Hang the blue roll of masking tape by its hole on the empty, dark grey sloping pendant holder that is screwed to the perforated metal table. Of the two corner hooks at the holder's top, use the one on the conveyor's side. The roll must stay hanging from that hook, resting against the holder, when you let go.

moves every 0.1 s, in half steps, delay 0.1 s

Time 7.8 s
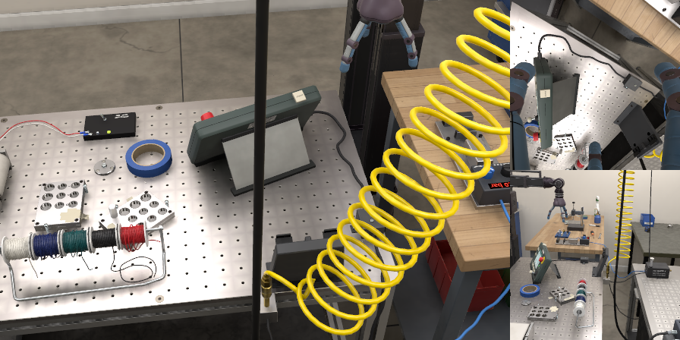C544 R554681535500600500512500401142t500418647i571541647m429541647e551620559

hold
R483500501500496500500
R454500501500488500500
R419500505502478499500
R389500506502470499500
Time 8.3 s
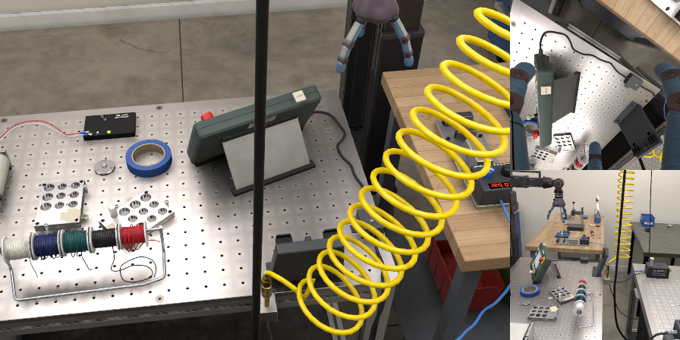C544 R550681535500600500515500401142t500418647i571541647m429541647e549620560

R371500508503466500500
R363500507503464500500
R360500507503464500500
R360500507503464500500
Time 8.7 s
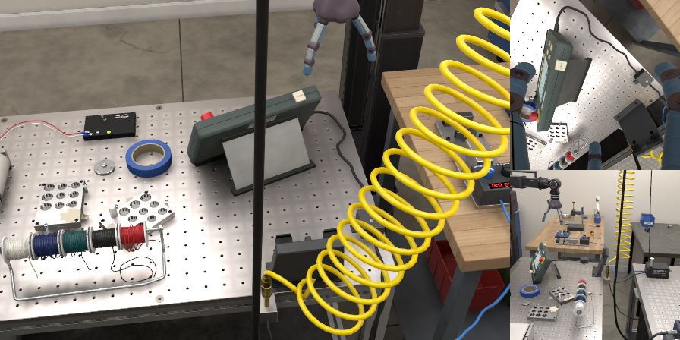C544 R530681536501600502534501406142t500418647i571541647m429541647e532620560

R360500507503464500500
R360500507503462500500
R360500507503462500500
R360500507503462500500
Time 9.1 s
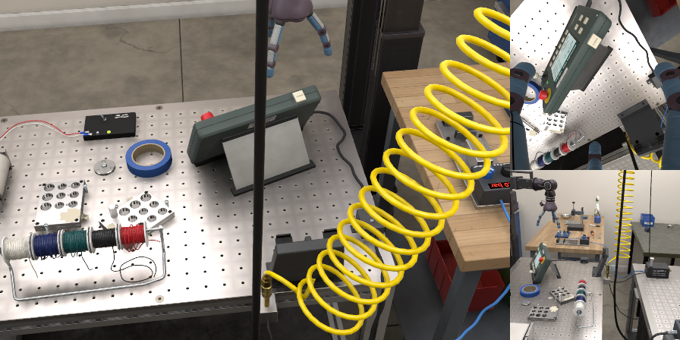C544 R507681537501600503553502415142t500418647i571541647m429541647e513620560

R360500507503464500500
R360500507503464500500
R360500507503464500500
R360500509503464500500
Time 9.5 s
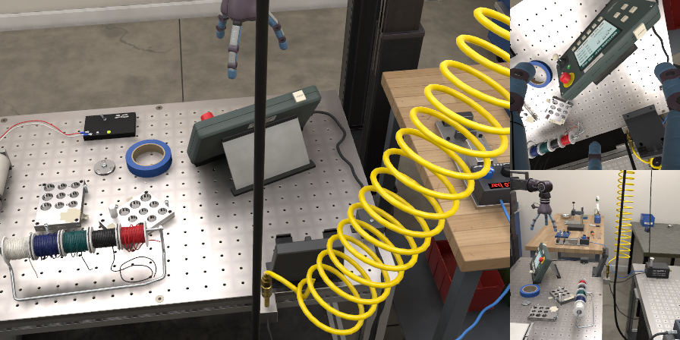C544 R484681539501600505569503428142t500418647i571541647m429541647e494620560

R360500509503462500500
R360500509503462500500
R360500507503462500500
R360500507503464500500
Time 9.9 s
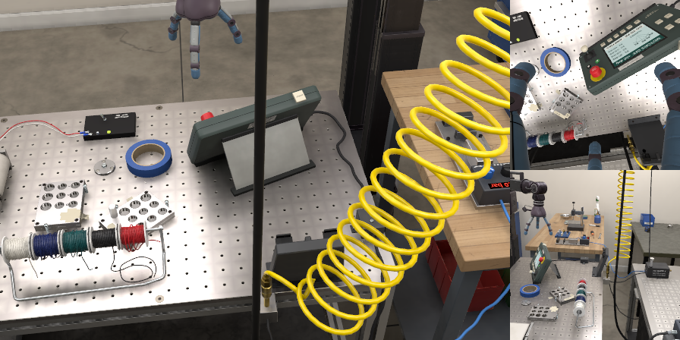C544 R461681540500600506583504444142t500418647i571541647m429541647e474620559

R360500507503464500500
R360500507503464500500
R376500507503466500500
R396500506503472500500
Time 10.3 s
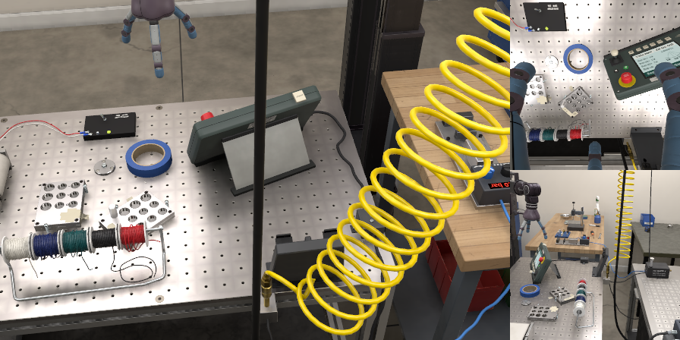C544 R439681541499600507593504462142t500418647i571541647m429541647e454620559

R429500505503482500500
R461500503501490502500
hold
hold
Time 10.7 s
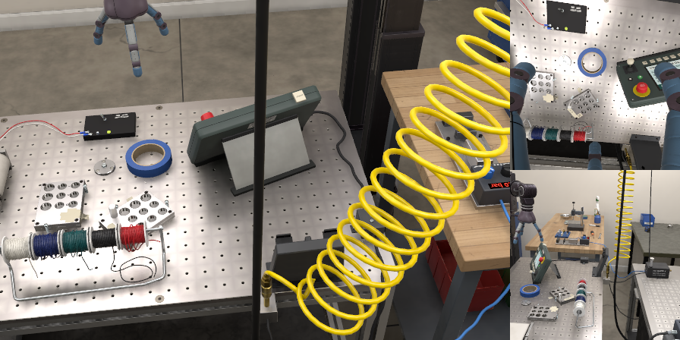C544 R427681542498600509596504472142t500418647i571541647m429541647e442620558

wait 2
R500502500
R500508500e499510498
R500518500e499520498
R500530500e499532498
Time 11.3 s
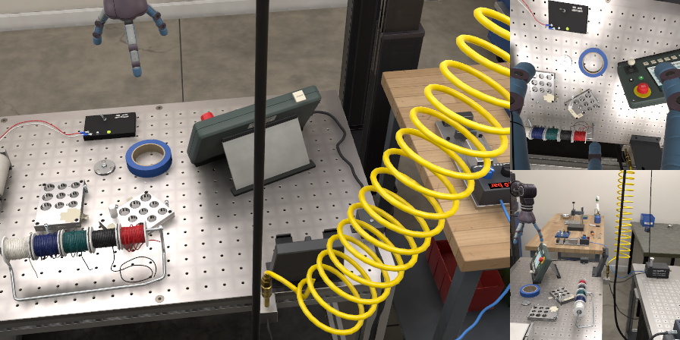C544 R427682542498600508596505473142t500418647i571541647m429541647e442620558

R500542500e499542498
R500554500e500550500
R500564500e498556501
R500570500e498558501
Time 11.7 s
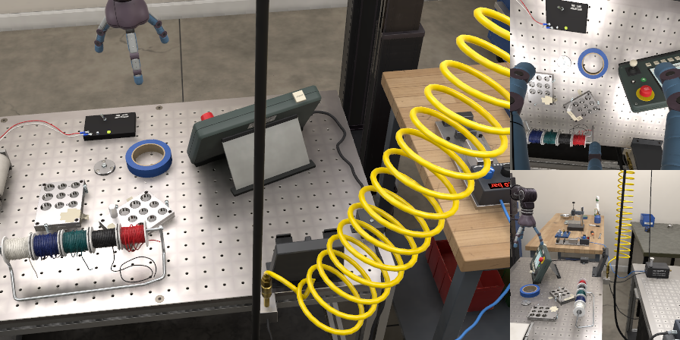C544 R427687542498600508596505473142t500418647i571541647m429541647e442626558

R500572500e498560501
R500572500e498560501
R500574500e498560501
R500572500e498560501
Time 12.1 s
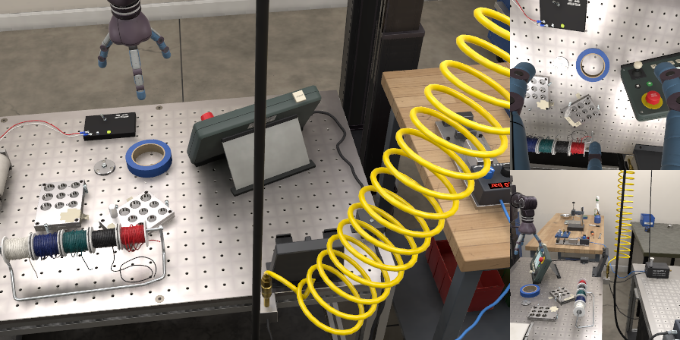C544 R427697542498600508596504473142t500418647i571541647m429541647e442636558

R498572501e500560500
R498572501e500560500
R500572500e500560500
R500572500e500560500
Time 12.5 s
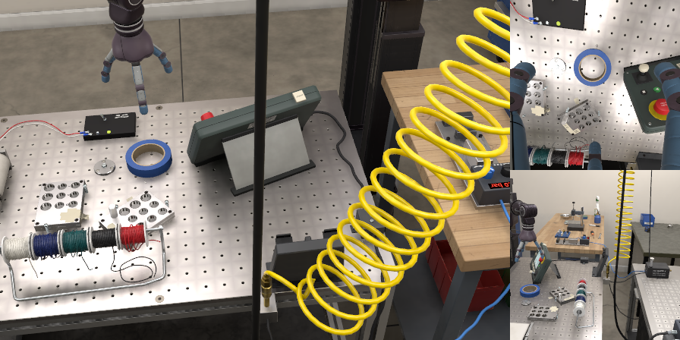C544 R427706542498600508596504473142t500418647i571541647m429541647e442646558

R500572500e500560500
R500572500e500560500
R500574500e500560500
R500572500e500560500
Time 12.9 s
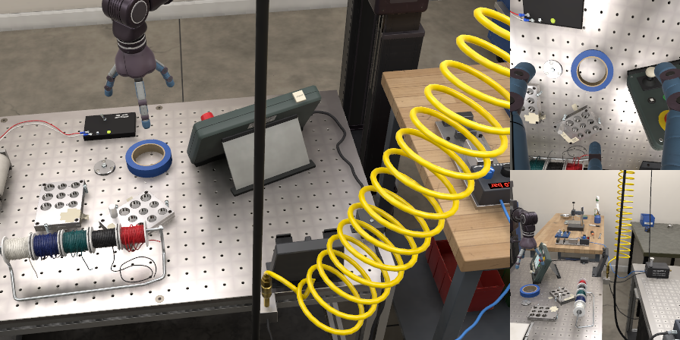C544 R427716542498600508596504473142t500418647i571541647m429541647e442656558

R500572500e500560500
R500572500e500560500
R500572500e500560500
R500572500e500560500
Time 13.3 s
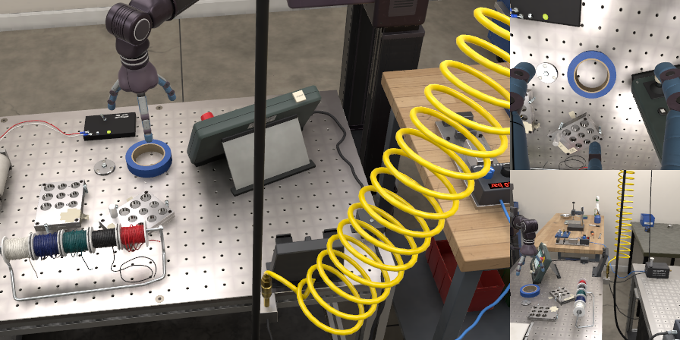C544 R427726542498600508596504473142t500418647i571541647m429541647e442666558

R500572500e500560500
R500572500e500560500
R500570500e500560500
R500566500e500560500
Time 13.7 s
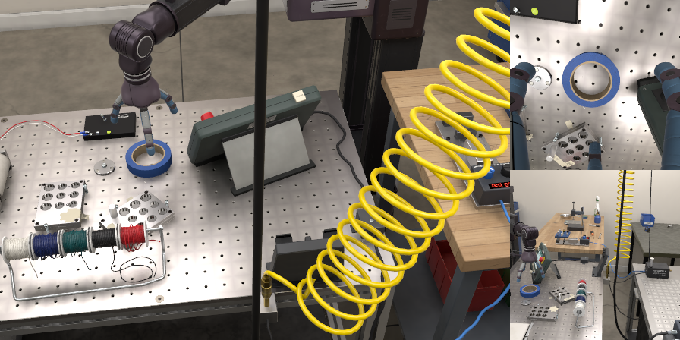C544 R427736542498600508596504473142t500418647i571541647m429541647e442676558

R500556500e500556497
R500544500e499544498
R500528500e500528500
hold
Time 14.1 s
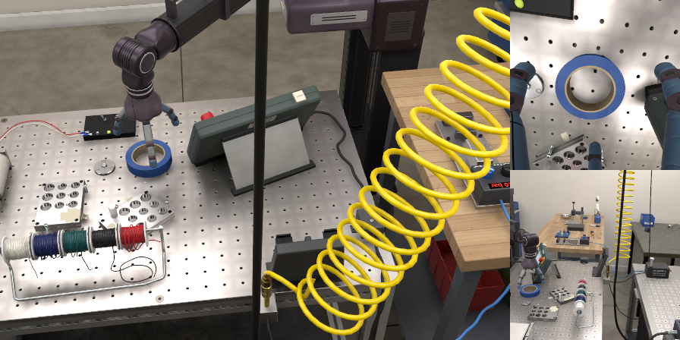C544 R427746542498600508596504473142t500418647i571541647m429541647e442685558

hold
hold
hold
R498506501e500506500
R498522501e500522500
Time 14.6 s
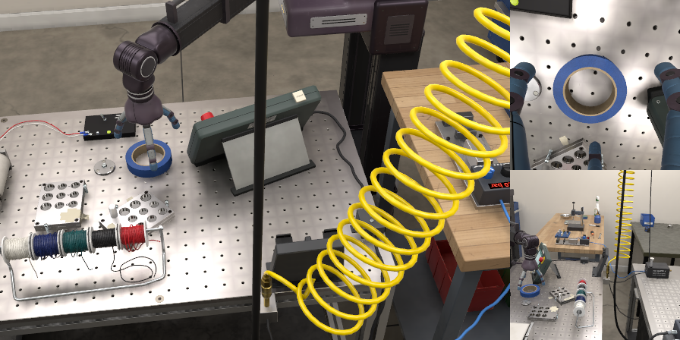C544 R427748542498600508596505473142t500418647i571541647m429541647e442687558

R500540500e500540500
R500554500e500552500
R500554500e500554500
R500544500e500544500
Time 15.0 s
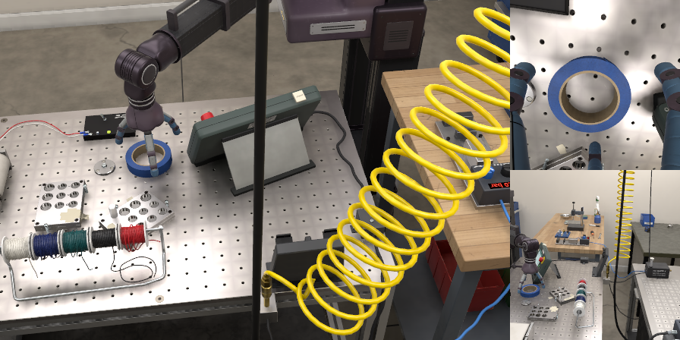C544 R427753542498600508596505473142t500418647i571541647m429541647e442692558

hold
hold
hold
hold
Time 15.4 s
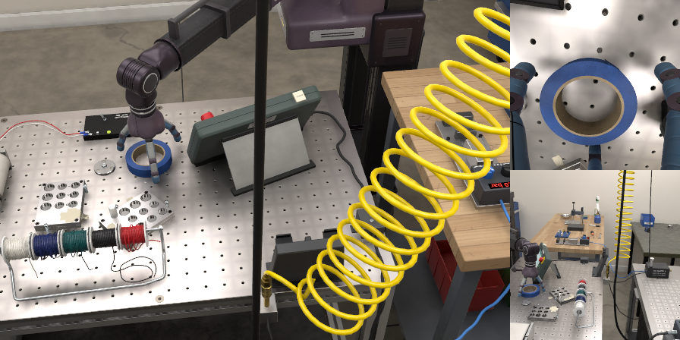C544 R427759542498600508596505473142t500418647i571541647m429541647e442698558

R498500494t500504500i497498500m503498500
R497500490t500508500i493496500m507496500
R495500488t500512500i490494500m510494500
Rt500510500i491495500m509495500
Rt500508500i491495500m509495500
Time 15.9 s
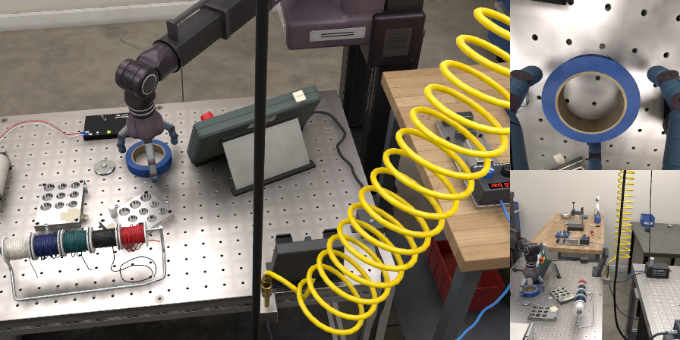C544 R426759541498600508596505473128t500428647i562536647m438536647e442698557

Rt500506500i491495500m509495500
Rt500505500i491495500m509495500
Rt500506500i491495500m509495500
Rt500497500i498499500m502499500
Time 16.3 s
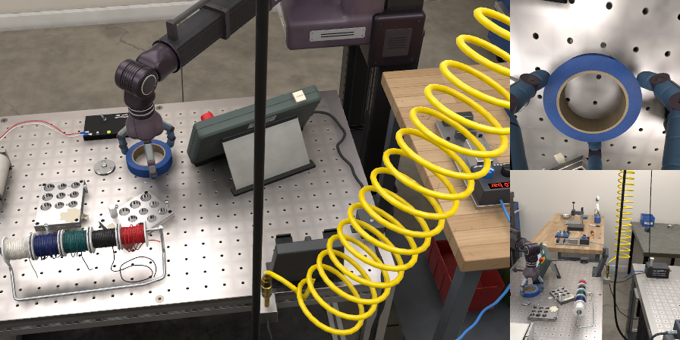C544 R426759540498600508596505473107t500436647i552530647m448530647e441698556

Rt500509501i484491500m516491500
Rt500522501i469482496m531482496
Rt500531498i461478491m540477491
Rt500530498m539478491
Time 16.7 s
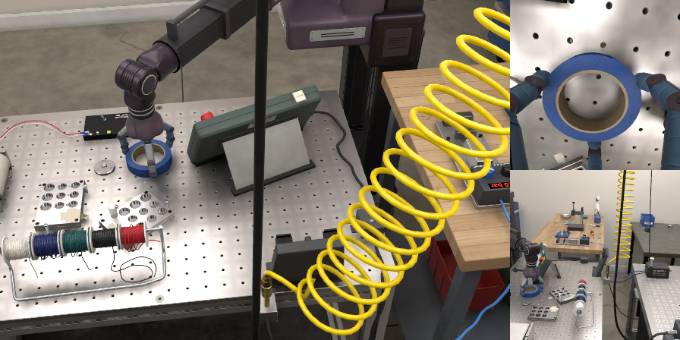C544 R426759540498600508596505473102t500437648i550528647m450528647e441698556

Ri462479491
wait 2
R500498500
R500490500e500490500
R500476500e500476500
R501456502e500460500
R501438502e500448497
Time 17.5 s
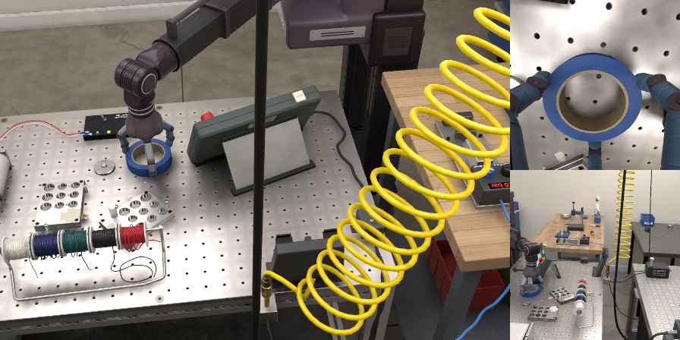C544 R426758540498600508596504473102t500437647i550528647m450529647e441696556

R500428500e500442497
R500426500e500440497
R500426500e500440497
R500426500e499440498
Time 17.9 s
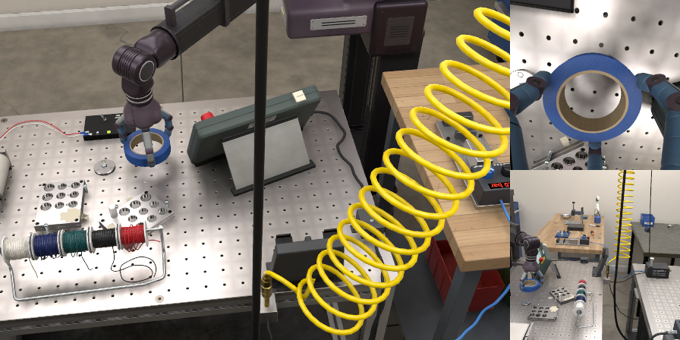C544 R426749541498600509596505473102t500437647i550528647m450529647e442687556

R500432500e500440500
R500446500e498446501
hold
hold
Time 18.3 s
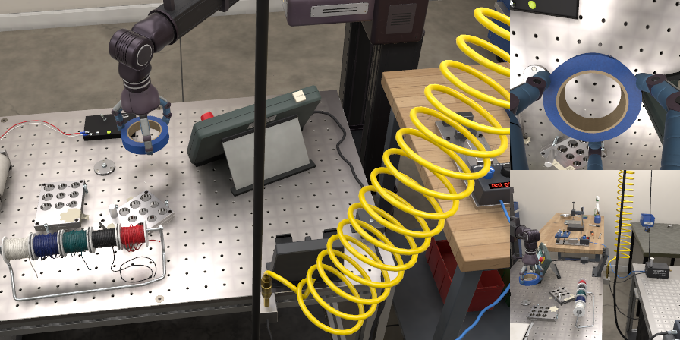C544 R426740540498600509596505473102t500437647i550528647m450529647e442677556

hold
hold
R503500479490500498500
R509502454479498494500
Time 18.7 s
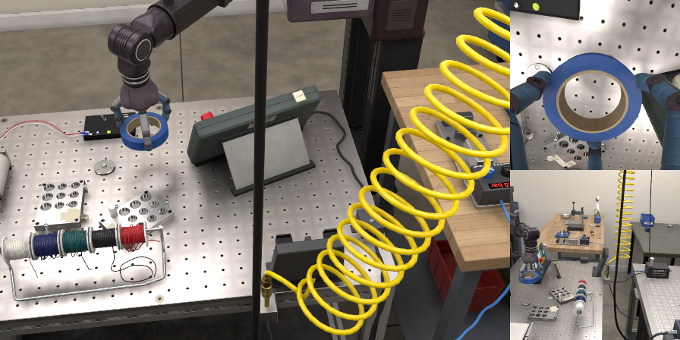C544 R426737540498600508596504473102t500437647i550528647m450529647e442676556

R517500426465498490500
R523496408459498488500
R528488399452498485500
R533480395452498485500
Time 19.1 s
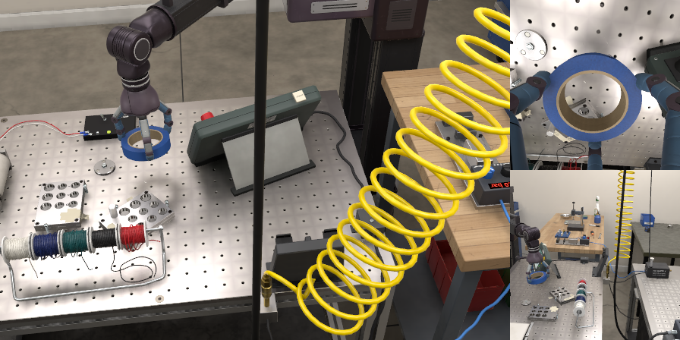C544 R429737528503599490596494474102t500437647i550528647m450529647e441676555

R540472394450498484500
R546464395450498484500
R551456396449498485500
R558450395449498485500
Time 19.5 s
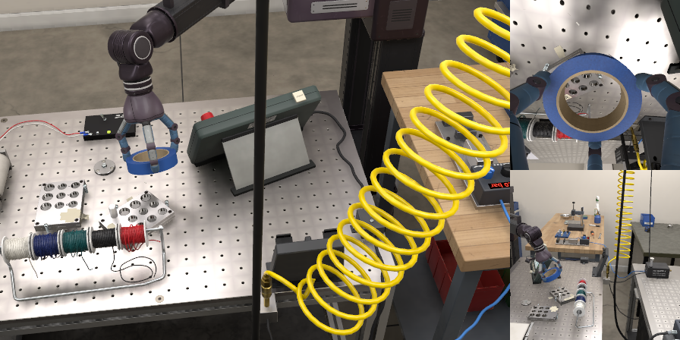C544 R436732510511592464596480479102t500437647i550528647m450529647e442676554

R568444397449498485500
R575440399452498485500
R583436403452498485500
R590434408454498486500
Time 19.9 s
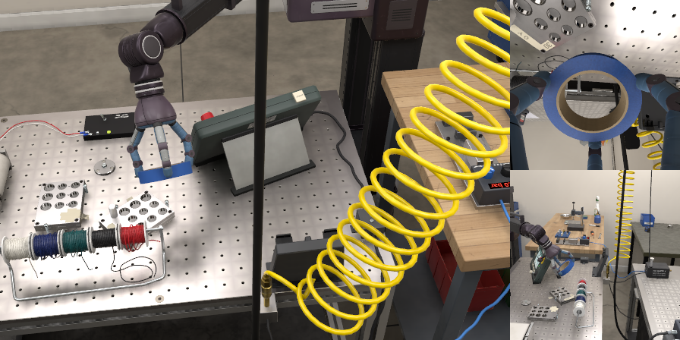C544 R447723492519578440594468487102t500437647i550528647m450529647e447675551

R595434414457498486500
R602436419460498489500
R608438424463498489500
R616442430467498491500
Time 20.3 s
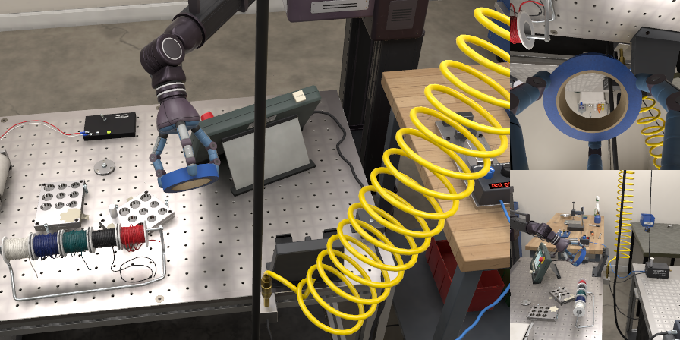C544 R460714479524562426592460496102t500437647i550528647m450529647e457675547

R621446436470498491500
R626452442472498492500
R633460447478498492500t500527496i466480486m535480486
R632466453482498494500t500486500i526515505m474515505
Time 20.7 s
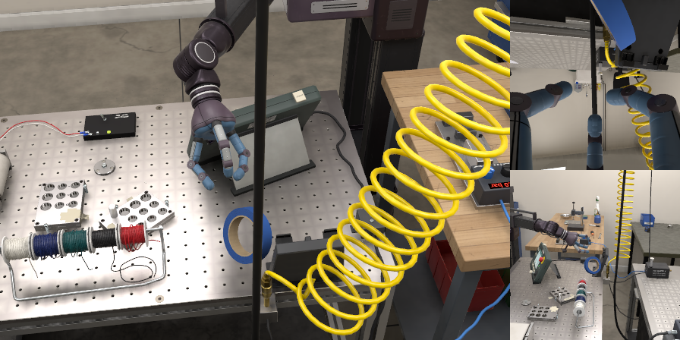C544 R482704466527546415589456505033t500464646i516510640m484509640e472675542

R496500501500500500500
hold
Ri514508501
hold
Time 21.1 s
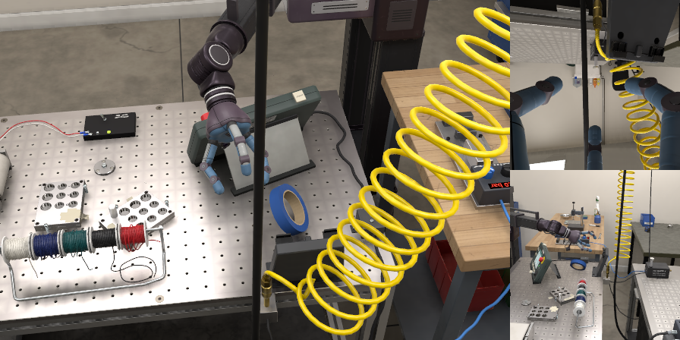C544 R487703464528543414589455506081t500449646i541524647m459523647e478676540

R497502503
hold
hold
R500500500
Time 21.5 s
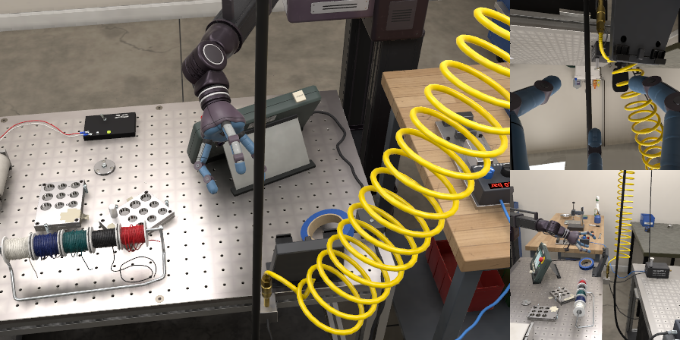C544 R484703465528544415589455506088t500448646i545526647m455526647e476676541

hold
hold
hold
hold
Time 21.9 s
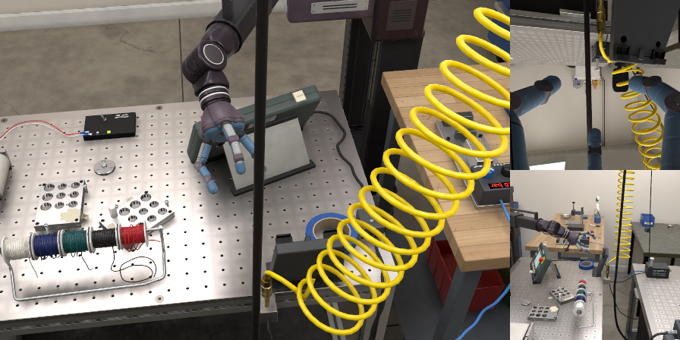C544 R484703465528544415589455506088t500448646i545526647m455526647e476676541

R504502502501500502500
R518518509509496505500t500494500i506503500m495503500
R535536518519494510500t500488500i510506500m490506500
R556556527528490515500t500484500i514508500m486508500
R570568531537488519500t500485501i516509500m484509500
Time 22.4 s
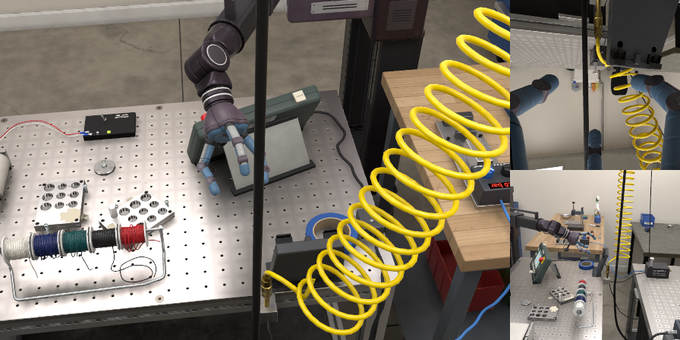C544 R486705466528547416590456505094t500445646i547527647m452527647e478676541

R579574530542486522500t500482500i516509499m484509499
R581574529543486524500t500487500i513507499m488507499
R581572526544484526500
R582566523546484524500t500496500i503502500m497502500
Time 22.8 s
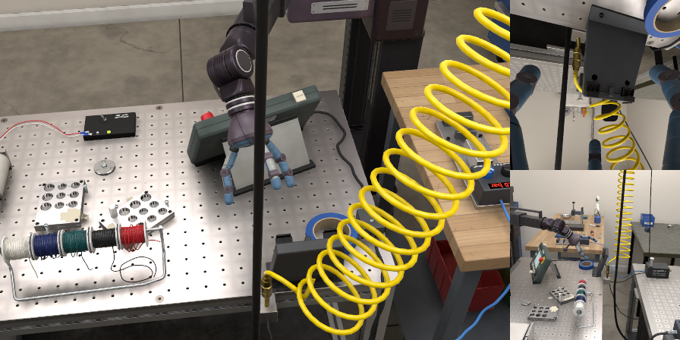C544 R499717471527568431594467504141t500421647i568539647m432539647e489676538

R582562521546484524500t500499500
R581556516546486524500
R580550515543486524500
R577544512543486524500
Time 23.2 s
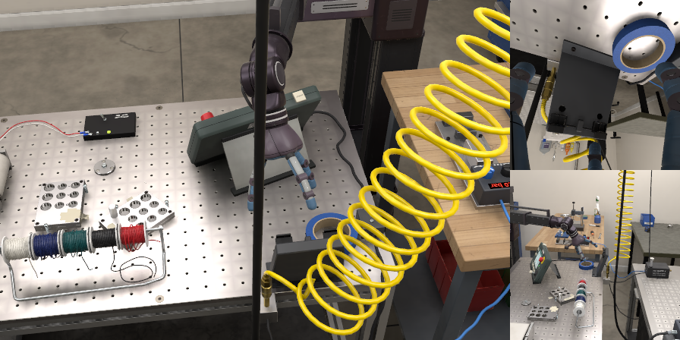C544 R512728475522586453597478505142t500418647i571541646m429541646e503676529

R574536509543484524500
R573530507543484524500
R571522504543484524500
R567516502542486522500
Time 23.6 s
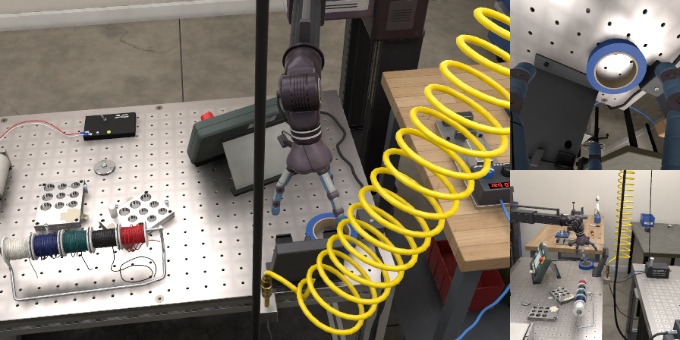C544 R524735477512597477599490510142t500418647i571541647m429541646e518676517

R551508499538488521500
R538502499530490517500
R521500501519494510500
R510498500
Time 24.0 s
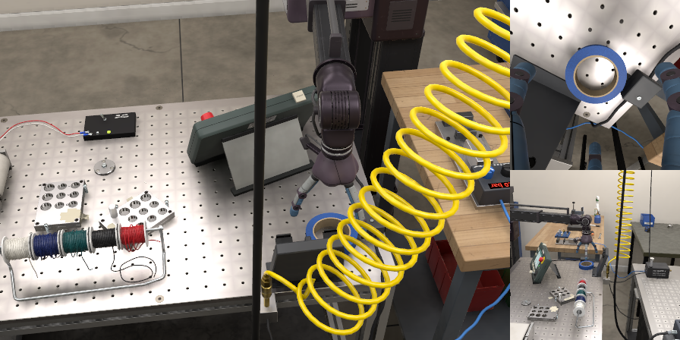C544 R533737478501600499599499516142t500418647i571541647m429541646e532676504

hold
hold
hold
hold
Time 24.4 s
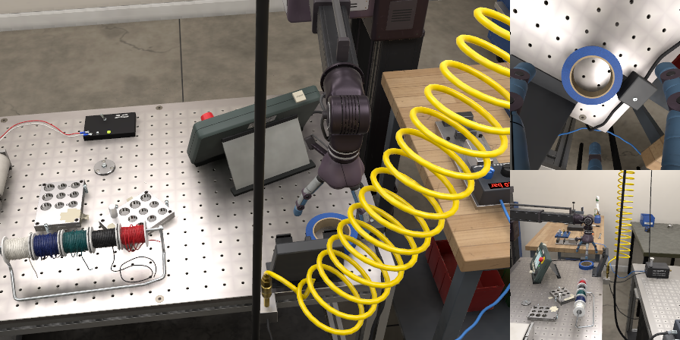C544 R534737478499600503599500517142t500418647i571541647m429541646e534676502

R500502500
R500510500e500510500
R500524500e500524500
R500544500e500540500
R500560500e498552501
R500570500e498558501
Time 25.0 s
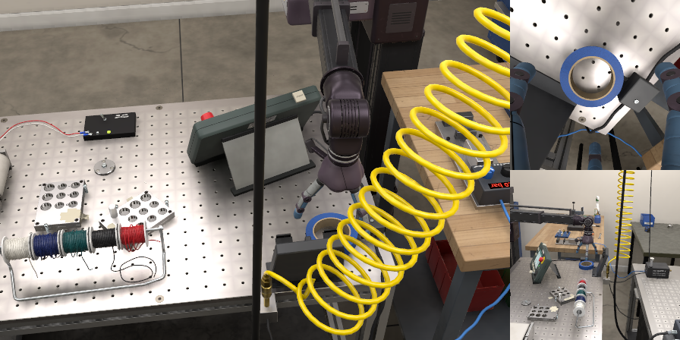C544 R534739478499600503599500517142t500418647i571541647m429541646e534679502

R500572500e498560501
R500572500e498560501
R500570500e500560500
R501560502e500560500
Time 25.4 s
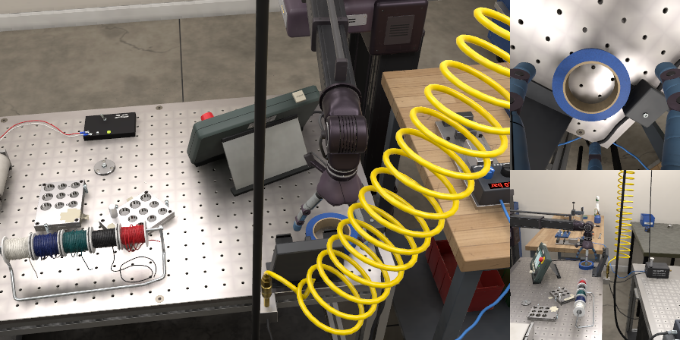C544 R534750478500600503599500517142t500418647i571541647m429541646e534689502

R500542503e500542500
hold
hold
R500500500
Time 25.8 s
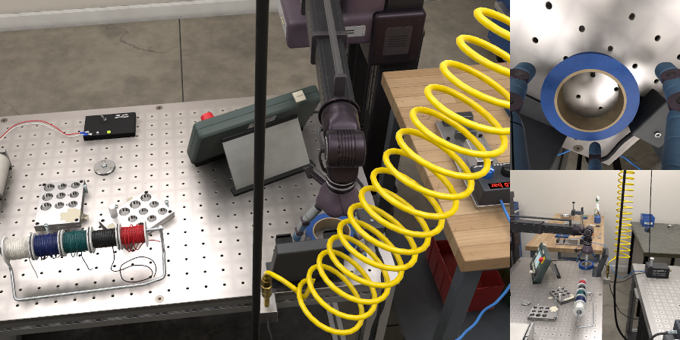C544 R534758478499600503599500517142t500418647i571541647m429541646e534696502

hold
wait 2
R500500500500500503500t500504500i496498500m504498500
R497500500497498505500t500508500i493496500m507496500
Rt500512500i490494500m510494500
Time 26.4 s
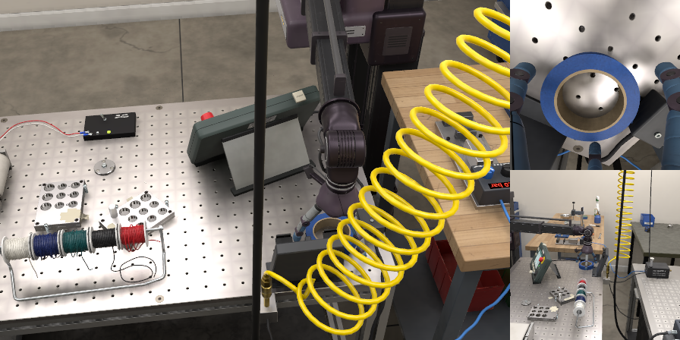C544 R534758478499600503599500517142t500419647i571541647m429541646e534696502

R498500501498500504500t500510500i490494500m510494500
Rt500508500i490494500m510494500
Rt500505500i490494500m510494500
Rt500505500i490494500m510494500
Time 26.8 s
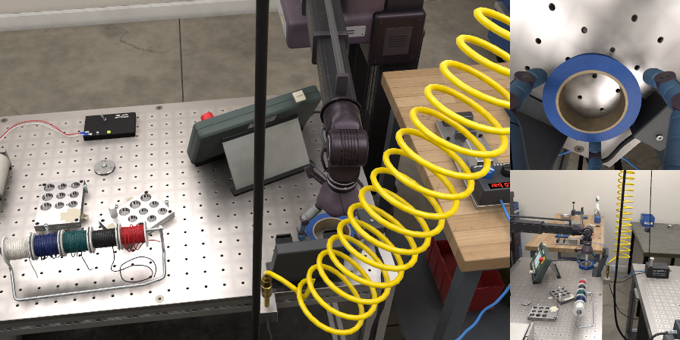C544 R534758478497600502598503517119t500432647i558534647m442534647e535696502

Rt500506500i490494500m510494500
R500500500t500500501i495497500m506496500
Rt500513501i479488499m522488499
Rt500527500i464480494m536479494
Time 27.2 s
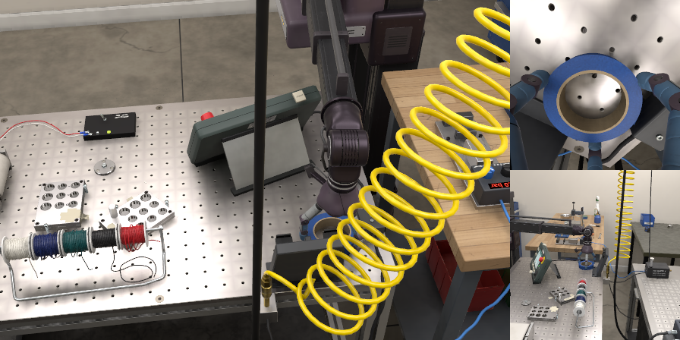C544 R534758478497600502598503517108t500434647i552529647m448530646e536696502

Rt500532498i460478491m540477491
hold
hold
Rm539476491
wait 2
R500494500
R500482500e500482500
R500464500m538475491e500466500
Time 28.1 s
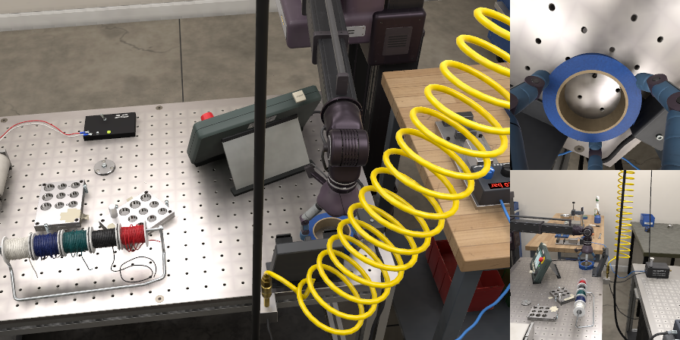C544 R534758478497600502598503517104t500436647i550529647m449530647e536696502

R500450500e500452500
R500444500e500446500
R500454500e500456500
hold
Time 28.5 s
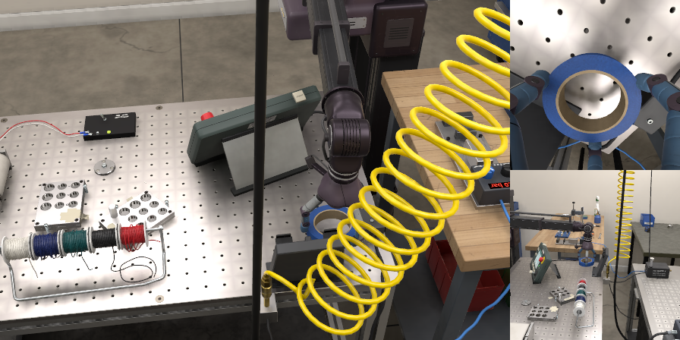C544 R534750478497600502598503517104t500436647i550529647m449529647e536690502

Ri463477491m538474491
hold
hold
R487500503491502495500
R474498503484504490500
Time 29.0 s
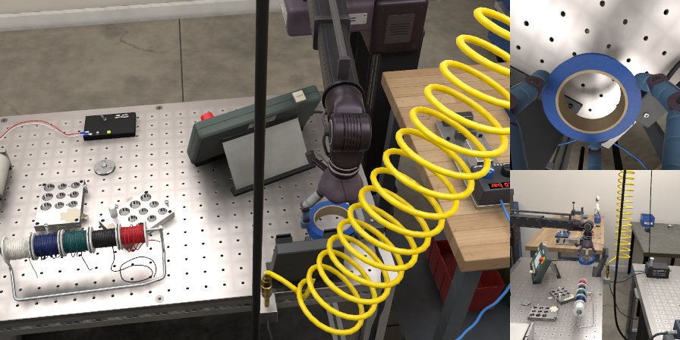C544 R534748478497600502598503517104t500435647i550528647m449529647e536686502

R459496503473508483500
R450492502466510481500
R445486499461512478500
R446480498460512476500
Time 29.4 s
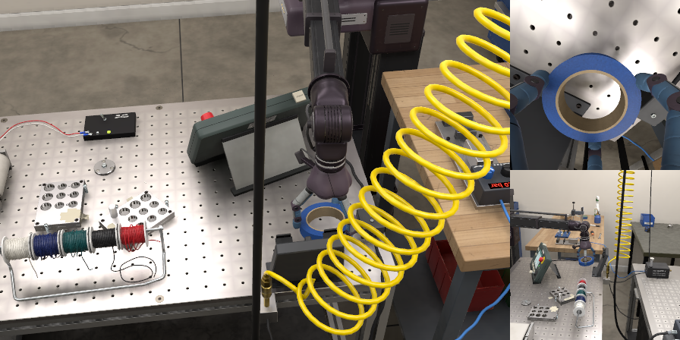C544 R529748478504599489599498514104t500435647i550528647m449529647e527686510

R447474492460514476500m537473491
R450468490460514476500
R452462485458514478500
R453456484458512478500
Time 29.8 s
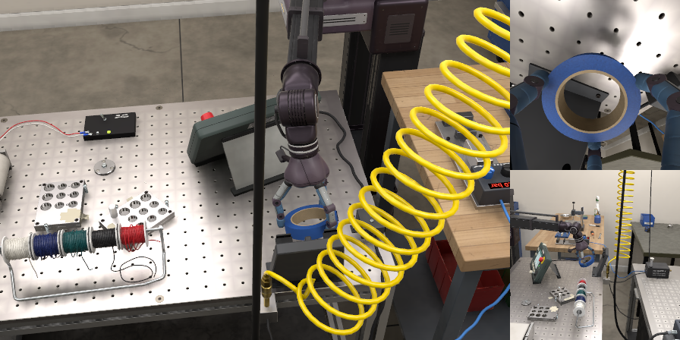C544 R522745477513594470599489509104t500435647i550528647m449529647e514686522

R456452482460512476500
R458446478461512478500
R460442473460514476500i465477492
R460436471458514478500
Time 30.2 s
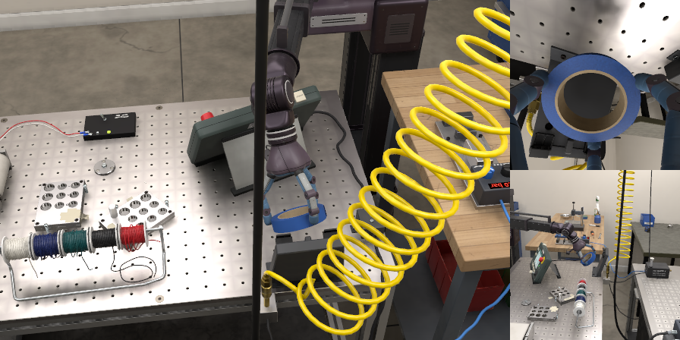C544 R514736473523581446597476505104t500435647i549528647m448528647e504686531

R463432468458514478500
R465428464460512476500
R468424461460512476500
R468424459461512478500
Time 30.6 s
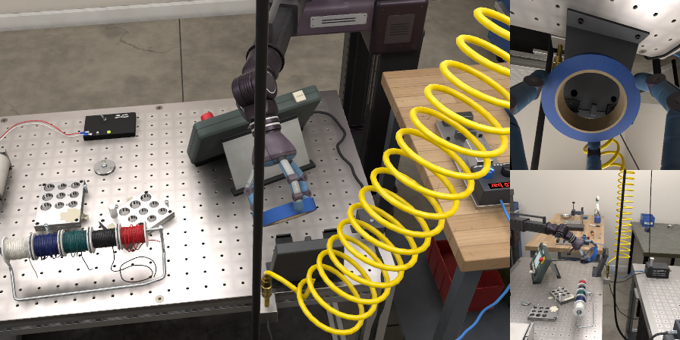C544 R508725467527563427594465505104t500434647i550527647m449528647e497687536

R475432464466512481500
R482444468473508486500
R489464480482506491500
hold
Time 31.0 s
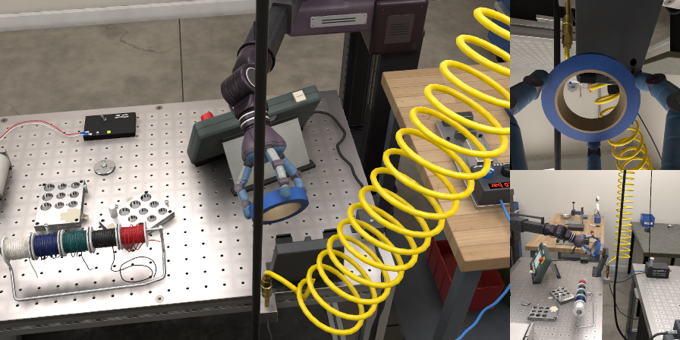C544 R504714460528544415590456507104t500434647i550527647m449528647e492687537

hold
R500496500499500498500
Rt500532499i465477492m536473491
hold
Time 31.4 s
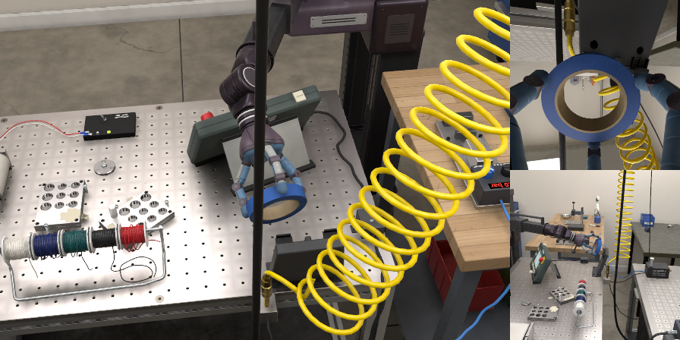C544 R503711459528540413589455508104t500434647i550527647m449528647e492687537

hold
R498504501
R498516501e500516500
R498536501e500534500
R500554500e502548499
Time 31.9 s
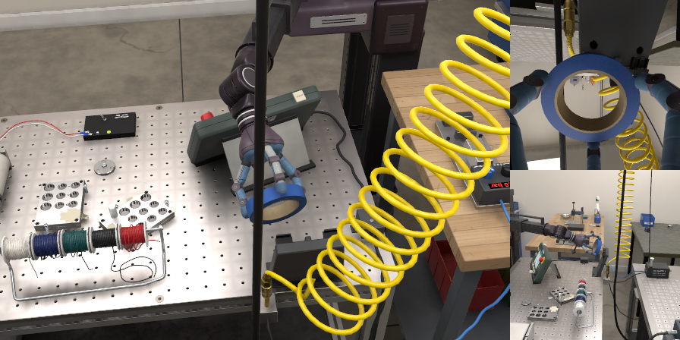C544 R503712459528540413589455508104t500434647i549527647m448527647e492687537

R500564500e502558499
R501564502e502560499
R501554502e501556502
R501536502i467477492e501540502
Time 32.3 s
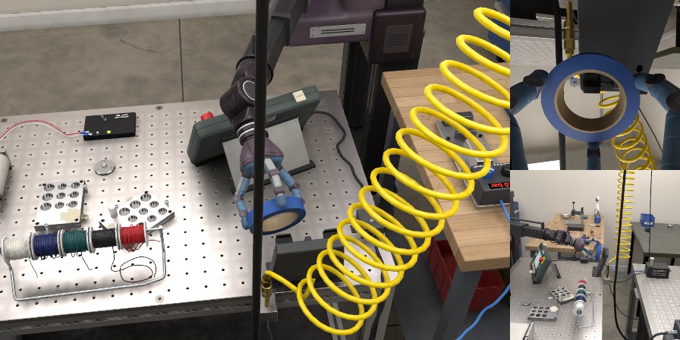C544 R503721459528541413589455507104t500434647i549527647m448527647e492696537

hold
hold
hold
R502500490
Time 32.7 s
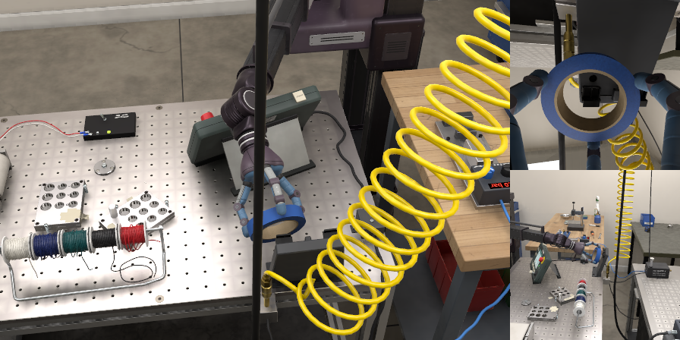C544 R503726459528540413589455508104t500434647i550527647m449527647e492701537

R506500479500498500500
R510500468
R515500464
R513500466
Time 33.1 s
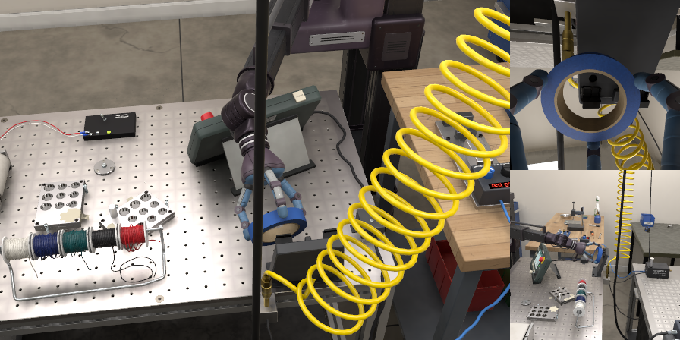C544 R504726457529540413589455508104t500434647i550527647m449527647e492701534

R511500470
R509502477501500502500
R506504485503500500500
R503506495504500502500
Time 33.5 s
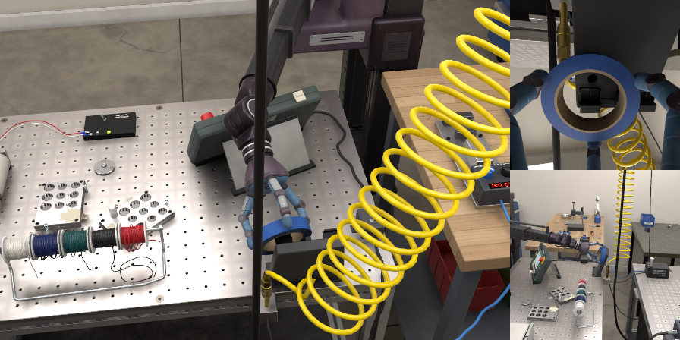C544 R506726451529540413589455508104t500434647i550527647m449527647e493701529

R501510502506500501500
R501510504507500502500
R501510504
R500508503505500503500t499532499i468477493m536473491
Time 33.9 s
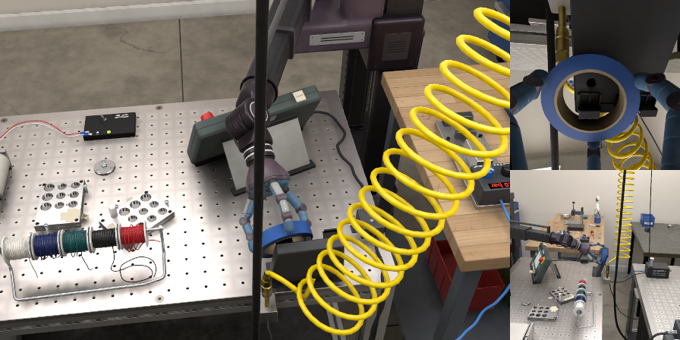C544 R506727451529543414589455507104t500434647i550527647m449527647e494701528

R500506503
R498504501
hold
hold
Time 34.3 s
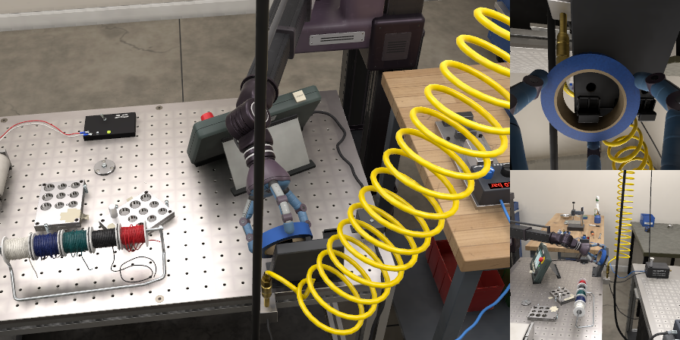C544 R506729451528545415589456506105t500434647i550526647m449527647e494701528

Rt499525501i476483496m528480495
Rt500508501i492494500m509493500
Rt500499500i501500500m499500500
Rt500499500i501501500m499501500
Rt500499500i501501500m499501500
Rt500498500i502501500m499500500
R500500500t500496499i506503500m495502500
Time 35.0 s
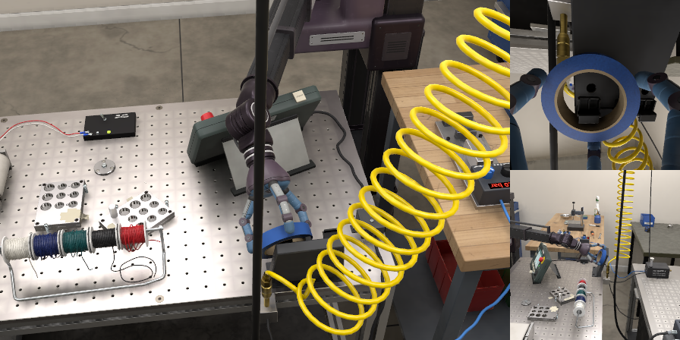C544 R506729451528545415590456506110t500431647i552528647m446529647e494701528

Rt500493499i511507500m489507500
Rt500495500i511508500m489508500
Rm493506500
Rt500501501m498502500
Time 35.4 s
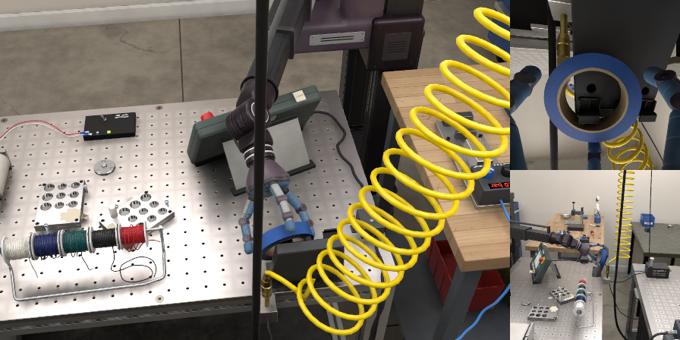C544 R506729451528545415590456506131t500425646i563535647m436536647e494701528

Rt500501500
R500500503t500501500m501500500
R494500515
R489500530
R482496551499500498500
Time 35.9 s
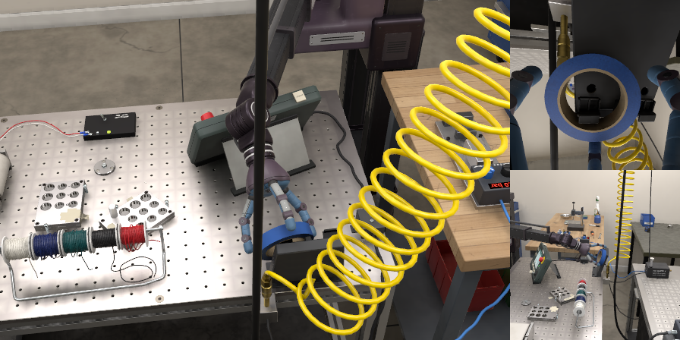C544 R506729452528545415590456506132t500426647i564537647m436537647e494701528

R478492565496500498500
R476486572493500498500
R475482570492500496500
R477482560492500496500
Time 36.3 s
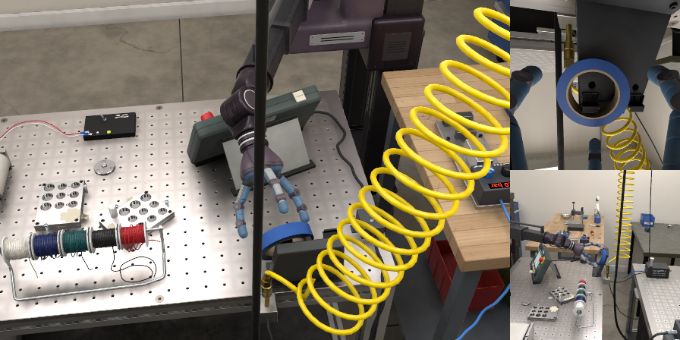C544 R502727463528543414589455507132t500426647i564537647m436537647e492701538

R481484549492500496500
R488490533
hold
hold
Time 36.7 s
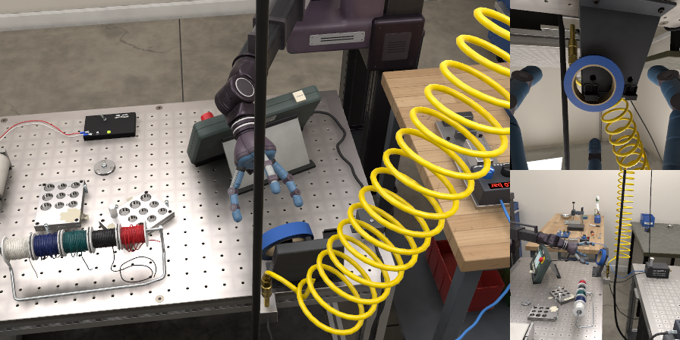C544 R499725470529539413588454509132t500426647i564537647m436537647e489701547

hold
hold
hold
hold
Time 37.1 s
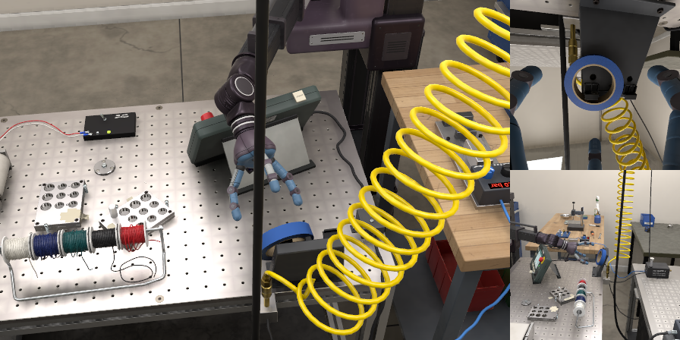C544 R499725471529539413588454509132t500426647i564537647m436537647e489701548

hold
hold
hold
hold
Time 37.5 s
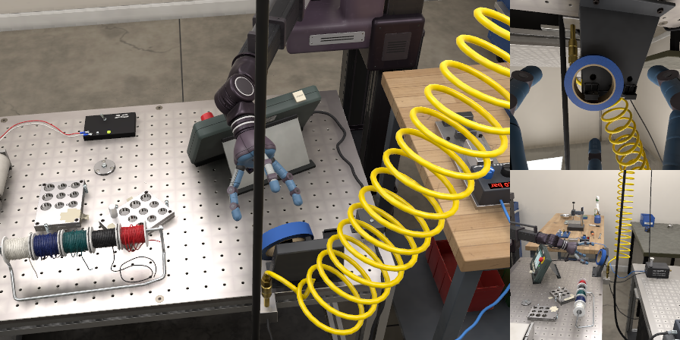C544 R499725471529539413588454509132t500426647i564537647m436537647e489701548

done
